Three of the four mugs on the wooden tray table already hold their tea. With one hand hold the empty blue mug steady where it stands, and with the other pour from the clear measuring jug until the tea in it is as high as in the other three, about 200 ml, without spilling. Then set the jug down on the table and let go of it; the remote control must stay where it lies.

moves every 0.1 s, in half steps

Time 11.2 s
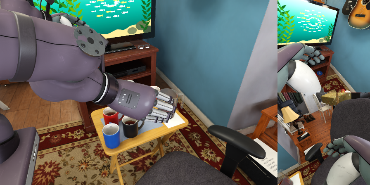C534 R503572346519564574593512466114t515476637i521609641m504609641r487610636l472611618e414502249 L443551435572564526518520404114t515524637i521391641m504391641r487390636l472389618e323507367

R497502500 L499502499
R499512499t500499500i500502499
Rt500493496i500509495m500505497r500502499l500501500
Rt500484491i500517489m500513492r500510495l499506497
Rt501481488i500520486m500516489r500518489l498513491
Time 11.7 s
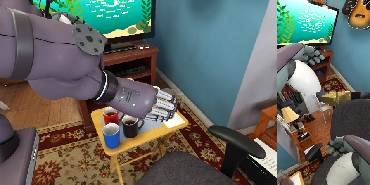C534 R502571346519564574593512465114t515465631i521622633m504618635r487616633l471614616e414502249 L443551435572564526518520404114t515524637i521391641m504391640r487390636l472389618e322507367

Rt500484487i500515488m500517487r500519486l498517487
Rt500491491i500508493m500512491l498517486
Rm500508494r500507493
hold
Rm500501499r500502498
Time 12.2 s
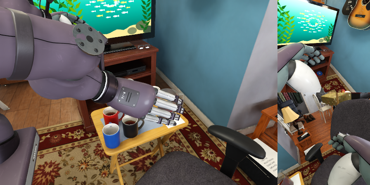C534 R502571346519564574593512465114t515452620i521633624m504634623r487634619l469633600e414502249 L443551435572564526518520404114t515524637i521391641m504391640r487390636l472389618e322507367

R500510500
R503512506500498500500
R505512514501496499500
R509514527500492497500
R512516540500490497500
R516518553500486497500
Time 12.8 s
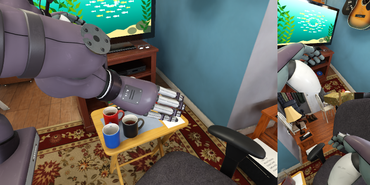C534 R504572350517564575594511469114t515452620i521633624m504634623r487634619l469633600e417502250 L443551435572564526518520404114t515524637i521391641m504391640r487390636l472389618e322507367

R518520565503482497500
R520524576504480496500
R522526588504476496500e576522539
R523530597507474496500e584528542
R524532605510474496500e591536544
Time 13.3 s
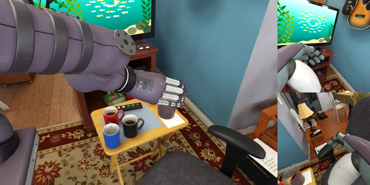C534 R507574366507562578598510483114t515452620i521633623m504634623r487634618l469633600e430505258 L443551435572564527518520404114t515524637i521391641m504391640r487390636l472389618e322507367

R523534609513472496500e594544547
R523536614516472497500e597552550
R523538614519472497500e598562549
R524538613521474497500e598572549
R526538609524476497500
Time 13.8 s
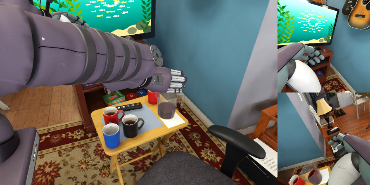C534 R512579389493554584600508504114t515452620i521633623m504634623r487634618l469633600e450516267 L443551435572564526518520404114t515524637i521391641m504391640r487390636l472389618e322507367

R527536605528478499500
R529536598531482499500
R534526588533486500500
R536528578533488500500
R542528564533492500500
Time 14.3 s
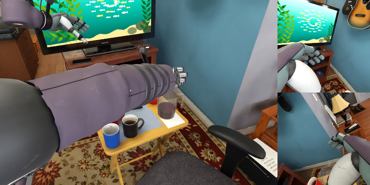C534 R517585409481537591598505518114t515452620i521633623m504634623r487634618l469633600e468536276 L443552435572564526518520404114t515524637i521391641m504391640r487390636l472389618e322507367

R547530555533496500500e557606530
R549530542533500500500e547602528
R551532532531502502500e540602523
R554532521528506501500e533598519
R553532514525508501500e526592517
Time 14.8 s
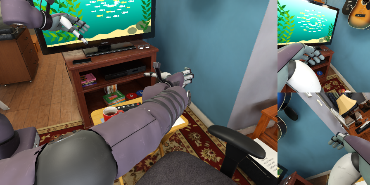C534 R527590419479517596598501521114t515452620i521633623m504634623r487634618l469633600e479558281 L443553435572564526518520404114t515524637i521391641m504391640r487390636l472389618e322507367

R551534505523508501500e521586511
R547532501520508501500e515576511
R541530498518508502500e511566509
R534526496515508502500e507552507
R526522496511508501500e505542506
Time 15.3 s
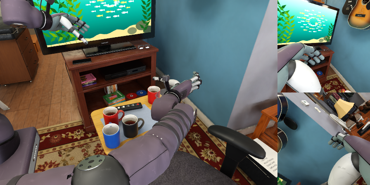C534 R537595420484503599599500516114t515452620i521633623m504634623r487634618l469633600e482574283 L443552435572564526518520404114t515524637i521391641m504391640r487390636l472389618e322507367

R517516495507506502500
R512510495 L499502499
hold
hold
hold
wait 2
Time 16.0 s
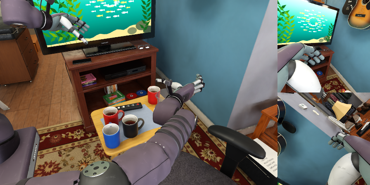C534 R539597419487500599599500513114t515452620i521633623m504634623r487634618l469633600e482577283 L443552435572564526518520404114t515524637i521391641m504391640r487390636l472389618e322507367

hold
R496502498
hold
hold
R497500497
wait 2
R499500499
R499504499 L499506499
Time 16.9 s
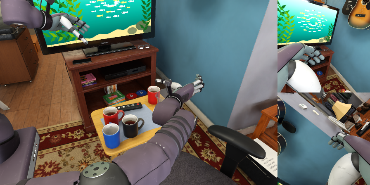C534 R539597419487500599599500513114t515452620i521633623m504634623r487634618l469633600e482577283 L443552435572564526518520404114t515524637i521391641m504391640r487390636l472389618e322507367

R499514499e500512500 L499514499e499514501
R499526499e500524500 L499528499e499528501
R499540499e500538500 L499540499e499544501
R499550499e500546500 L499550499e499552501
R497560500e500554500 L499562499e501554501
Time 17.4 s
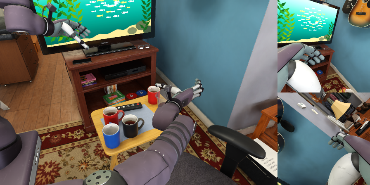C534 R539604419487500599599500513114t515452620i521633623m504634623r487634618l469633600e482583283 L443559435572564526518520404114t515524637i521391641m504391640r487390636l472389618e322513367

R497566500e500558503 L499568499e501554501
R499566499e500556503 L499568499e503554500
R499562499e500554500 L499562499e500556500
R499560499e500554500 L499560499e500558500
R499558499e500554500 L499558499e499558501
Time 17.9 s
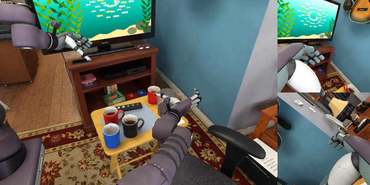C534 R539615419487500599599500513114t515452620i521633623m504634623r487634618l469633600e482595283 L443571435572564526518520404114t515524637i521391641m504391640r487390636l472389618e323524367

R499556499e500552500 L499556499e499558501
R499556499e500550500 L499556499e499558501
R499558499e500552500 L499558499e499558501
R497560500e500554500 L499560499e499558501
R497556500e500552500 L499558499e499558501
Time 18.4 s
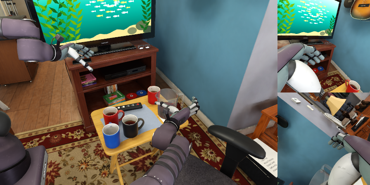C534 R539628419487500599599500513114t515452620i521633623m504634623r487634618l469633600e482607283 L443584435572564526518520404114t515524637i521391641m504391640r487390636l472389618e323535367

R499556499e500552500 L499558499e499558501
R499556499e500552500 L499558499e499558501
R499556499e500552500 L499558499e499558501
R499558499e500552500 L499560499e499558501
R499558499e500552500 L499560499e500558500
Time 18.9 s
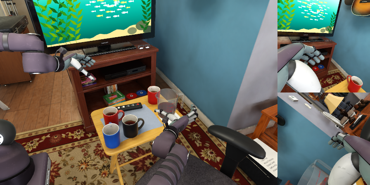C534 R539640419487500599599500513114t515452620i521633623m504634623r487634618l469633600e482618283 L443595435572564526518520404114t515524637i521391641m504391640r487390636l472389618e323547367

R499558499e500552500 L499558499e499558501
R499556499e500552500 L500556497e499558501
R499556499e500552500 L500556497e499558501
R499554499e499552499 L499556499e497558500
R499546499e500548497 L499548499e496560501
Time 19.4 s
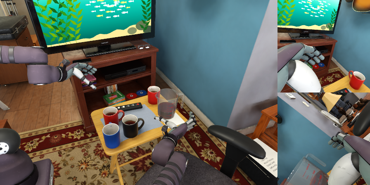C534 R539651419487500599599500513114t515452620i521633623m504634623r487634618l469633600e482630283 L443606435572564526518520404114t515524637i521391641m504391640r487390636l472389618e323558367

R499536499e500536497 L499536499e494550500
R499522499 L499522499e496532501
hold
hold
hold
Ri500499501m500499501r500499501l500499501 L499506496t500499500i500501500m500501500r500501500l500501500
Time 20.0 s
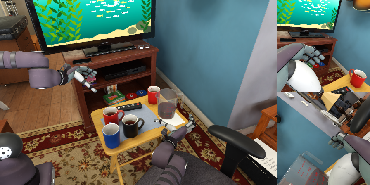C534 R539654419487500599599500513114t515452620i521633624m504634623r487634619l469633600e482635283 L443610435572564526518520404114t515524637i521391641m504391640r487390636l472389618e322565367

R498504507t500509509i500488510m500488510r500488510l502489510 L499510487499496499500t500496502i500505500m500505500r500505500l500504502
R496504517t500512510 L501516475499494499500
R494506529501500499500i500488509m500488509r500488509l501490509 L504526456496488498500t500495502i500505500m500505500r500505500l500504502
R494508538t500505504r500495504 L504534439494482497500t500493502i500501500m500499500
R492510551t500502502i500495503m500495503r500495503l501495503 L507546418493476495500t500489503i500503501m500501500
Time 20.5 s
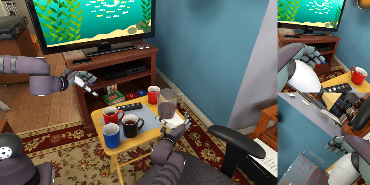C534 R538655424487500599599500513114t515465631i521619635m504619635r487620630l471621612e482636287 L443614428571563530525517405105t515516640i521396641m504395641r488396636l472394621e324564366

R490510560t500503502r500497502 L509556400490472495500t500499500i500502500m500501500
R489510569t500501501i500497501 L513564386490468495500t500504499i500501500
R491508573t500508503i500492503m500495502 L512568379488464495500
R491506570t500501500i500500501m500500501 L512568379489464494500m500501500
R491502565t500501500i500502500m500501500 L512566382489466494500
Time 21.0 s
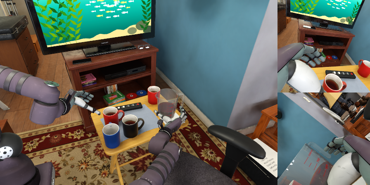C534 R536657437487500599599500513114t515470634i521614638m504615637r487617632l471618613e478639301 L445626407565563542547509412105t515518640i521398641m504397640r488396636l472395621e339558372

R492502553m500502499 L510560391490470495500
R495500542 L508552404490474495500
R495500534 L507546415492476497500
R496498528 L508544423492478497500e674540588
R495500524t500503502i500496502m500497502r500497502l500498502 L508542425492478497500e658540549
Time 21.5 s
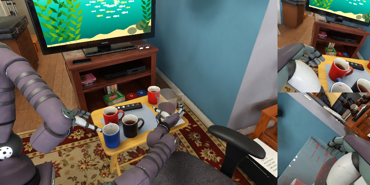C534 R536657446487500599599500513114t515469633i521616637m504616636r487617632l471618613e474640311 L447635389559564549562503422105t515518640i521398641m504397640r488396636l472395621e373560394

R498500515t500511506i500487504m500488504r500488504l501490506 L507536437494482497500e618530512
R497500508l501490506 L505528449497486497500e582518493
Rt500512504i500490502m500489502r500489502l501490505 L503518468499492499500
Rt500499500i500498501m500499501r500493501l500493502
Rt500510503i500492501m500496500l500496501
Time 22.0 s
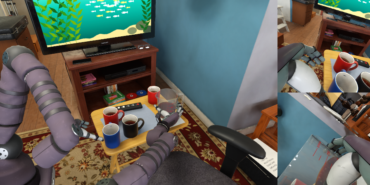C534 R536657447487500599599500513114t515476637i521607640m504606641r487604636l472603621e472641314 L448640381556564553569500427105t515518640i521398641m504397640r488396636l472395621e391564395

Rt500526506i499483502m500492500
Rt501543507i499476501m500488500r500495501
hold
Rt501545506i500471500m500483499l500495500
hold
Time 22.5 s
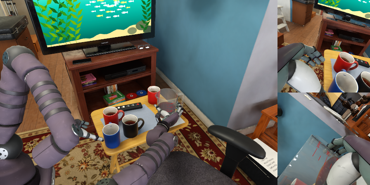C534 R535657447487500599599500513111t515479639i521605640m504605640r487604636l472600621e472641314 L448640381556564552568500427105t515518640i521398641m504397640r488396636l472395621e391564395

Rm500483500
Rl500498501
hold
hold
hold
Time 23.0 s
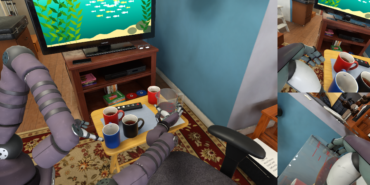C534 R536657447487500599599500513111t515479638i521605640m504604640r487603636l472599621e472641314 L448640381556564552568500427105t515518640i521398641m504397640r488396636l472395621e391564395

hold
L499504499
hold
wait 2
R499490499t500544506i499472500 L503508503
R499482499 L507514507e496498496
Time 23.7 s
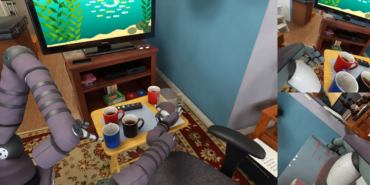C534 R536657447487500599599500513111t515478638i521605640m504604640r487603636l472599621e472641314 L448640381556564552568500427105t515518640i521398641m504397640r488396636l472395621e392565396

R499468499 L513524515e502498493
R496454496501500499500 L519532518e507502496
R491442490503498494500 L526540525
R484436479505496490500 L531548528
R475432466507492483500 L535552533
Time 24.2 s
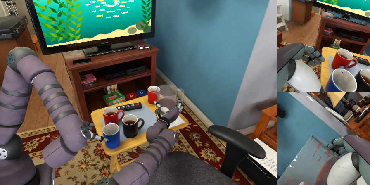C534 R535648447486499599599498514111t513478638i520604640m503604640r487603636l472599621e473636311 L452646386556564552568500427105t515518640i521398641m504397640r488396636l472395621e395566396

R465436456508490476500 L536554534
R457440447511486474500 L535554536
R455444444511486471500t503544506m501485499r501495500 L534552534
R453446442511484471500 L530546530
R452450444511484471500 L526540525
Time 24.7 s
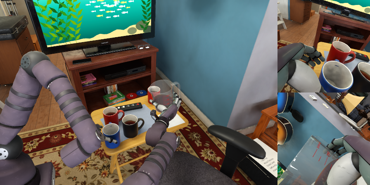C534 R527636437478497598596480521111t514478638i520604640m503604640r487603636l472599621e478630298 L459657393556564553569500427105t515518640i521398641m504397640r488396636l472395621e403571399

R448454445511484471500 L519530518
R446460446511484471500 L512522513t500496500i500505500m500506500r500506500l500505500
R442464448511484471500 L507514507t500489500i500511500m500512500r500512500l500512500
R440468449511484471500 Lt500489500i500511500m500512500r500512500
R437474452513484472500 Lt500490499i500511500m500512500r500512500l500510499
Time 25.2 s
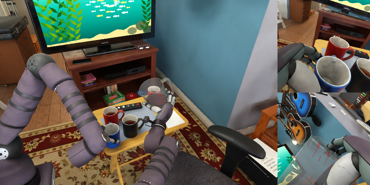C534 R516628426468495595587460528111t514478638i520604640m503604640r487603636l472599621e480625287 L462661396556564552568500427085t515508640i521407641m504408640r488407636l472406621e406574400

R433482456513484472500 Lt500491500i500505500m500505500r500505500l500504500
R431488457513484472500 Lt500496500i500505500m500505500r500505500l500505500
R428494460511484471500 Lt500495501m500501500r500505500l500505500
R434496463511484474500 Lt500482500i500510499m500505499
R438498467508486476500 Lt501469498i499516498m500508498
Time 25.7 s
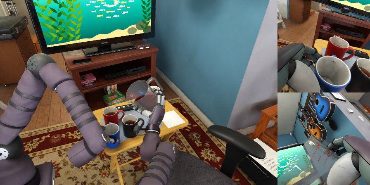C534 R502626418458495590575442532111t515478638i520604640m503604640r487602636l472599621e481622279 L462661396556564552568500427073t515502640i521413641m504414640r488417636l472414621e406574400

R449500473507488481500 Lt501468498i499517498
R457500477507490483500 Lt501471498i499518498m500510499r500502500l500502500
R465500483505492488500 Lt501475499i500517498
R477500486505496490500 Lt501477499i500516498m500509499r500502500l500502500
R485500492 Lt501479499i500514498
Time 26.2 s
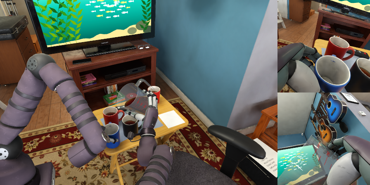C534 R494626413452497588566433534111t515478638i520604640m503603640r487602636l472599621e481621276 L462661396556564552568500427071t515500640i521413641m504414641r488418636l472417621e406574400

Lt501481499m500508498
R496498498501498499500 Lt501482500i500512499m500507499
Lt501483500i500511499
Lt501484500i500509499m500506499
Lt500485500m500505499
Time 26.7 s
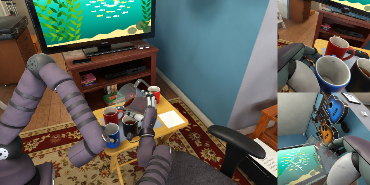C534 R493626413451497587565432534111t515478638i520604640m503603640r487602636l472599621e481621276 L462661396556564552568500427071t515501640i521414640m504415640r488419636l472417621e406574400

R494500497502500496500 Lt500487500
R488502492505500493500
R477504486508500488500 Li499508499
R470508481511500482500 Lt501487500
R470510481514500477500 Li500508500
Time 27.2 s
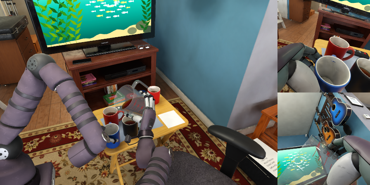C534 R491627411451497587561428532111t515478638i520604640m503603640r487602636l472599621e481622275 L462661396556564552568500427072t515501640i521414640m504415640r488419636l472417621e406574400

R477512486518500473500 Lt501488500
R488514492518500473500t500544507i501473501r500495500l499499500
R499514499514500477500
R503512503511500482500
R506510503508500488500
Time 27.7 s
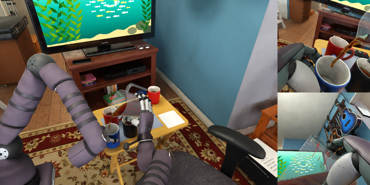C534 R488629410451496587548416524111t515477638i521604641m504603640r487602636l471599621e482627276 L462661396556564552568500427072t515501640i521413641m504415640r488419636l472417621e406574400

hold
R501504501503500494500
hold
hold
R500500500501500499500
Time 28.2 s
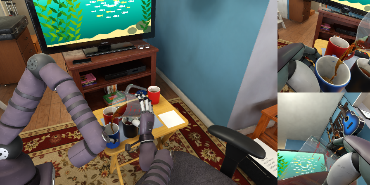C534 R489631410450496587545413522111t515477638i521604641m504603640r487602636l471599621e482628278 L462661396556564552568500427072t515501640i521413641m504415640r488419636l472417621e406574400

hold
R499500499503500497500t499545507i500474500m501486500l501499500
R499500499
hold
hold
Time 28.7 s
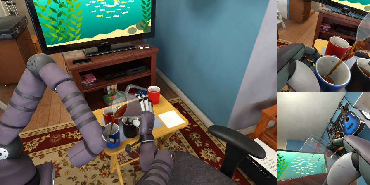C534 R489631410450496587544413521111t514477638i521604640m504603640r487602636l472599621e482629279 L462661396556564552568500427072t515501640i521413641m504415640r488419636l472417621e406574400

R499500499501500499500
R499502499502500496500
hold
hold
R497500500501500499500
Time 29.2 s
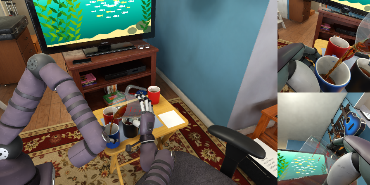C534 R489631410450496587542412521111t514477638i521604640m504603640r487602636l472599621e482629279 L462661396556564552568500427072t515501640i521413641m504415640r488419636l472417621e406574400

R497500500501500499500
R497500500503500497500l500498501
hold
hold
hold
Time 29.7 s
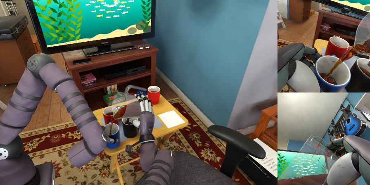C534 R489631410450496587541411520111t514477638i521604640m504603640r487602636l472598621e482629279 L462661396556564552568500427072t515501640i521413641m504415640r488419636l472417621e406574400

R499500499500500497500
R499500499502500496500
hold
hold
hold
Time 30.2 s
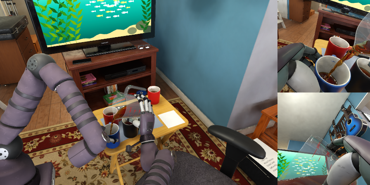C534 R489631410450496587540410519111t515477638i521604640m504603640r487602636l472598621e482630279 L462661396556564552568500427072t515501640i521413641m504415640r488419636l472417621e406574400

hold
hold
R499500499501500499500
R499500499503500497500
hold
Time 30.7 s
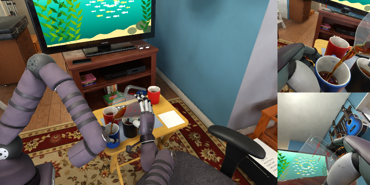C534 R489631410450496587540410519111t515477638i521604640m504603640r487602636l472598621e482630280 L462661396556564552568500427072t515501640i521413641m504415640r488419636l472417621e406574400

hold
R497500500
R497500500500500497500
hold
R499500499502500496500
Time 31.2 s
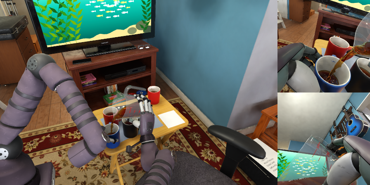C534 R489632410450496587539410518111t515477638i521604640m504603640r487602636l472598621e482630280 L462661396556564552568500427072t515501640i521413641m504415640r488419636l472417621e406574400

hold
hold
R499500499501500499500
hold
R497500500501500499500
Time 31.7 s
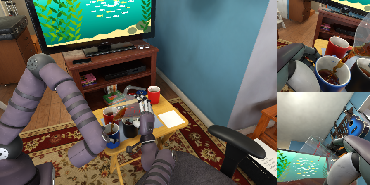C534 R489632410450496587537409518111t515477638i521604640m504603640r487602636l472598621e482630280 L462661396556564552568500427072t515501640i521413641m504415640r488419636l472417621e406574400

Lt499488500i499509499m501505500
R496500498503500497500
hold
Rt501545507r501495500l500499500
hold
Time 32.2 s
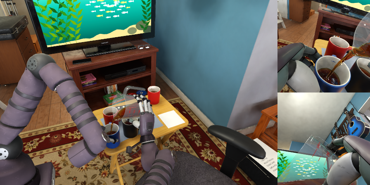C534 R488632410450496587536408517111t515477638i521604640m504603640r487602636l472599621e482631280 L462661396556564552568500427072t515501640i521414641m505414641r488419636l472417621e406574400

hold
hold
hold
R499500499500500497500 Lt501489500i500508499m500505499
R499500499502500496500
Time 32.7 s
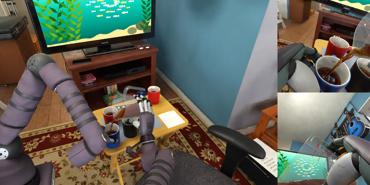C534 R488632410450496586536408517111t515477638i521604640m504603640r488602636l472599621e482631280 L462661396556564552568500427072t515501640i521414641m505414641r488419636l472417621e406574400

hold
R497500500503500497500
R497500500503500497500
hold
R497500497502500496500
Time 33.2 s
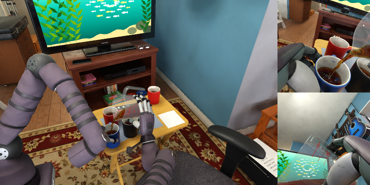C534 R488632410450496586534407515111t515477638i521604640m504603640r488602636l472599621e482631281 L462661396556564552568500427072t515501640i521414640m504415641r488419636l472417621e406574400

hold
R496498496502500496500m500486499l501498501
R494498497
R492496497500500503500
R490496495497500508500
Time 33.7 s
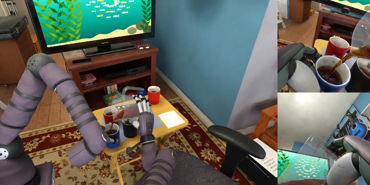C534 R488632410450496586533407515111t515477638i521604640m504603640r488602636l473598621e482631281 L462661396556564552568500427072t515501640i521414640m504415641r488419636l472417621e406574400

R492492494491500517500
R492486494488500522500
R492478494483500529500t499544507l500499500
R489474494480500532500
R493474495478500536500
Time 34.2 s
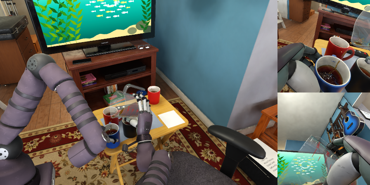C534 R486629409450496587547415523111t515477638i521604640m504603640r488602636l472599621e482627275 L462661396556564552568500427072t515501640i521414640m504415641r488419636l472417621e406574400

R504478502478500536500
R525486513481502533500
R547492525486506529500
R569498537489512529500
R581502545489514529500
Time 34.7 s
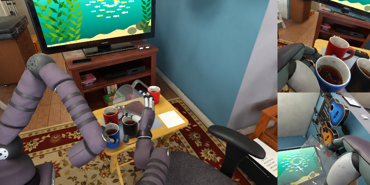C534 R492626412454496588566432531111t515477638i521604640m504603640r488602636l472599621e481623274 L462661396556564552568500427072t515501640i521414640m504415641r488419636l472417621e406574400

R588506550488516532500
R591508553488516532500
R589514557488518535500
R585520558488518535500
R578528559487518536500
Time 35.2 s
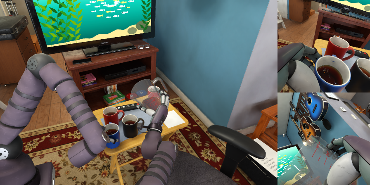C534 R511628423464494593583452528111t515477638i521604640m504603640r488602636l472599621e481626283 L462661396556564552568500427072t515501640i521414640m504415641r488419636l472417621e406574400

R572534559486518535500
R566540561486518535500
R562546563486518535500
R556550562487518533500
R554552562488518535500
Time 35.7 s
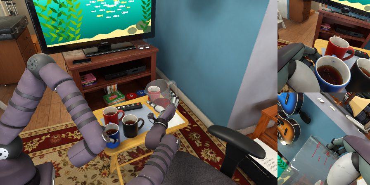C534 R525636436476496597595476522111t514477638i521604640m504603640r488602636l472599621e479631296 L462661396556564552568500427072t515501640i521414640m504415641r488419636l472417621e406574400

R548552559488516532500
R544552555489516529500
R537554544490512522500t502544507l500498501 Lt502489500i499508500m499505499
R528554534492510518500
R517552519
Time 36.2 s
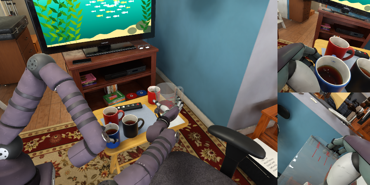C534 R534647446485499599599497515111t514477638i521604640m504603640r488602636l472599621e474636311 L462661396556564552568500427072t516501640i520413641m504415641r488419636l472417621e406574400

R508548509
R504538502
R500530500500502500500
R499522499
R499520499
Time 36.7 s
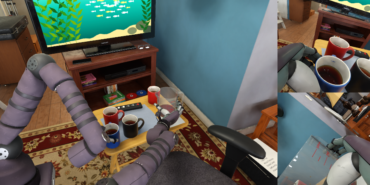C534 R536655448487500599599499513111t515477638i521604640m504603640r488602636l472599621e472640314 L462661396556564553568500427072t516501640i520413641m504415641r488419636l472417621e406574400

Lt500488500m501504499
hold
hold
hold
hold
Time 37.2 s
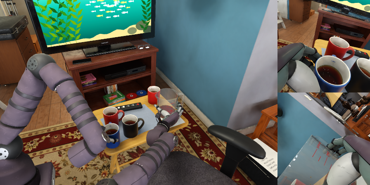C534 R536657448487500599599499513111t515477638i521604640m504603640r488602636l472599621e472641314 L462661396556564553568500427072t516501640i520413641m504414640r488419636l472417621e406574400

hold
hold
hold
hold
hold
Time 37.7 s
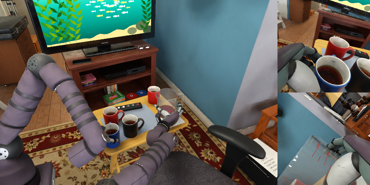C534 R536657448487500599599499513111t515477638i521604640m504603640r488602636l472599621e472641314 L462661396556564553568500427072t515501640i520413641m504414640r488419636l472417621e406574400

hold
hold
hold
hold
hold
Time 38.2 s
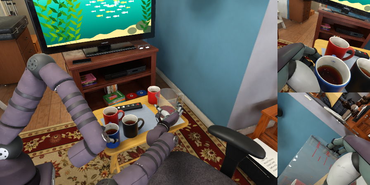C534 R536657448487500599599499513111t515478638i521604640m504603640r488602636l472599621e472641314 L462661396556564553568500427072t515501640i520413641m504414640r488419636l472417621e406574400

hold
Rr499494501l500499500
hold
hold
hold
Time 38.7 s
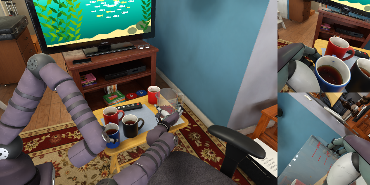C534 R536657448487500599599499513111t515478638i521604640m504603640r487602636l472599621e472641314 L462661396556564553568500427072t515501640i520413641m504414640r488419636l472417621e406574400

hold
hold
hold
hold
hold
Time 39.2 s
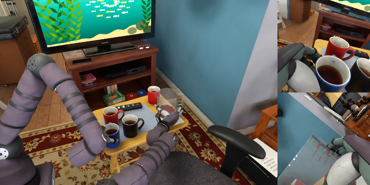C534 R536657448487500599599499513111t515478638i521604640m504603640r487602636l472599621e472641314 L462661396556564553568500427072t515501640i520413641m504414640r488419636l472417621e406574400

hold
hold
hold
hold
Rr501495500
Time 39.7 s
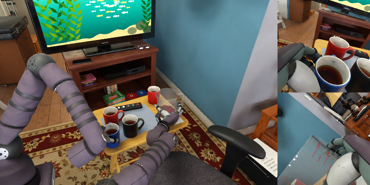C534 R536657448487500599599499513111t515478638i521604640m504603640r487602636l472599621e472641314 L462661396556564553568500427072t515501640i520413641m504414640r488419636l472417621e406574400

Lt499487500i501509500m500505500
hold
R496502498t500523506i500485501m501492500r500497500 Lt500493500i500505500m500503500
Rt500502501i500499500m500499500r499500500l500499500 Lt501499500i499500500m500500499
Rt500498499i500502500m500502500r500502500l500502500 Lt501502500i499498500m500498500r500498500l500498500
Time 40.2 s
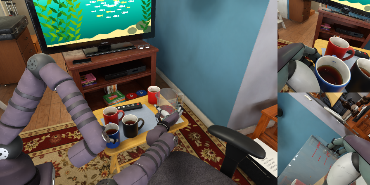C534 R536657448487500599599499513113t515477638i521605640m504604640r487602636l472599621e472642314 L462661396556564552568500427073t515501640i521413641m504414641r488419636l472417621e406574400

R499500499t500495497i500504500m500504500r500504500l500504500 Lt500504500i499496500m500496500r500495500l500495500
Rt500492495i500512496m500513496r500514497l499513497 Lt500510500i500491500m500491500r500485500l500486500
Rt500490494i500511496m500512496r500513496l499514494 Lt500517499i500485499m500485499r500480500l500483501
Rt500496498i500507497m500508497l499512494 Lt500512500i501489500m500488500
Rt502501500 Lt500507500
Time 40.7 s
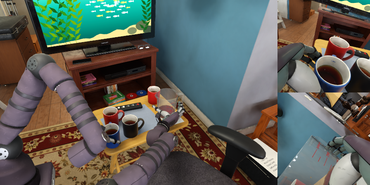C534 R536657448487500599599499513114t515466632i521617636m504617637r487617632l471612617e472641314 L462661396556564552568500427104t515518639i521398641m504399640r488399636l472398621e406574400

Rr501501500l500506496 Ll501499500
Rt502500501 Li500501500l500498500
Rt501500500 Ll500497499
Rl500504498 Li500500499
Rt498500500
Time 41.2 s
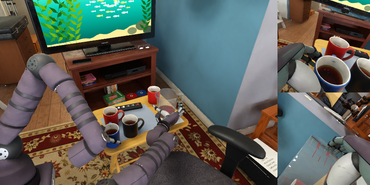C534 R536657448487500599599499513114t518468633i521617636m504617637r488618632l471616615e472641314 L462661396556564552568500427106t515519639i521398641m504397641r488397636l472395621e406574400

Rl500502499
Rt498500500
hold
hold
hold
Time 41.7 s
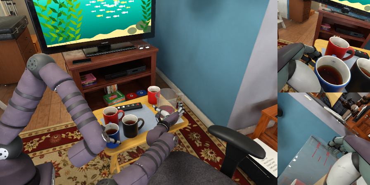C534 R536657448487500599599499513114t515468633i521617636m504617637r488618632l471618614e472641314 L462661396556564552568500427106t515519639i521397640m504397641r488397636l472395621e406574400

hold
hold
R499500493 L497498497
R499500484 L493492493
R503500470 L488482487
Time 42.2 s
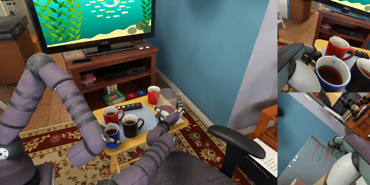C534 R536657447487500599599499513114t515468633i521617636m504617637r488618632l471618614e473641314 L462661396556564552568500427106t515519639i521397640m504397641r488397636l472395621e406573400

R504500453 L481472482
R504498439 L476464476
R505498422 L469454469
R507492410 L461444463
R509484397 L455434457
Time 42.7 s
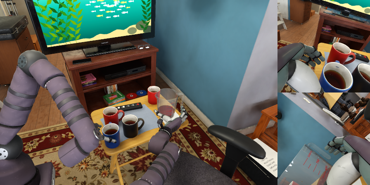C534 R538656435488500599599499512114t515468633i521617636m504617637r488618632l471618614e479641299 L457653391556564552568500427106t515519639i521397640m504397641r488397636l472395621e400569397

R510474394 L451428455e436464483
R508468401 L451424452
R507468413 L453424457
R505472428 L458428462
R503476441 L466436469
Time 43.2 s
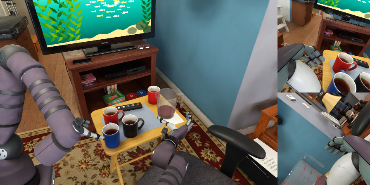C534 R540651416488500599599499512114t515468633i521617636m504617637r488618632l471618614e483634280 L448638382556564552568500427106t515519639i521397640m504397641r488397636l472395621e387562393

R501482456 L473446476
R500488470 L480456481
L485468487
L489478491
hold
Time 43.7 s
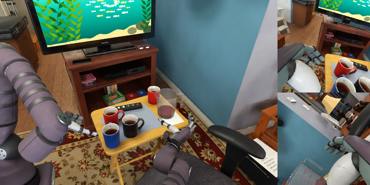C534 R540648410488500599599499512114t515468633i521617636m504617637r488618632l471618614e483631275 L444629378556564552568500427106t515519639i521397640m504397641r488397636l472395621e380560391

hold
hold
hold
hold
hold
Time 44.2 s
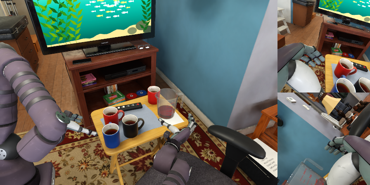C534 R540648410487500599599499513114t515468633i521617636m504617637r488618632l471618614e483631275 L443628378556564552568500427106t515519639i521397640m504397641r488397636l472395621e379560391

hold
hold
hold
hold
hold
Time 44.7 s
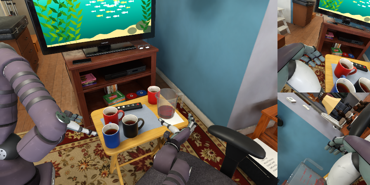C534 R540648410487500599599499513114t515468633i521617636m504617637r488618632l471618614e483631275 L443628378556564553568500427106t515519639i521397640m504397641r488397636l472395621e379560391

hold
hold
hold
hold
hold
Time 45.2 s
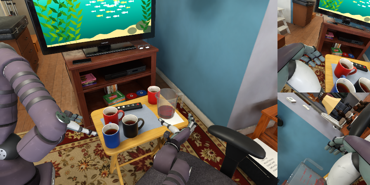C534 R540648410487500599599499513114t515468633i521617636m504617637r488618632l471618614e483631275 L444628378556564553568500427106t515519639i521397640m504397641r488397636l472395621e379560391

done
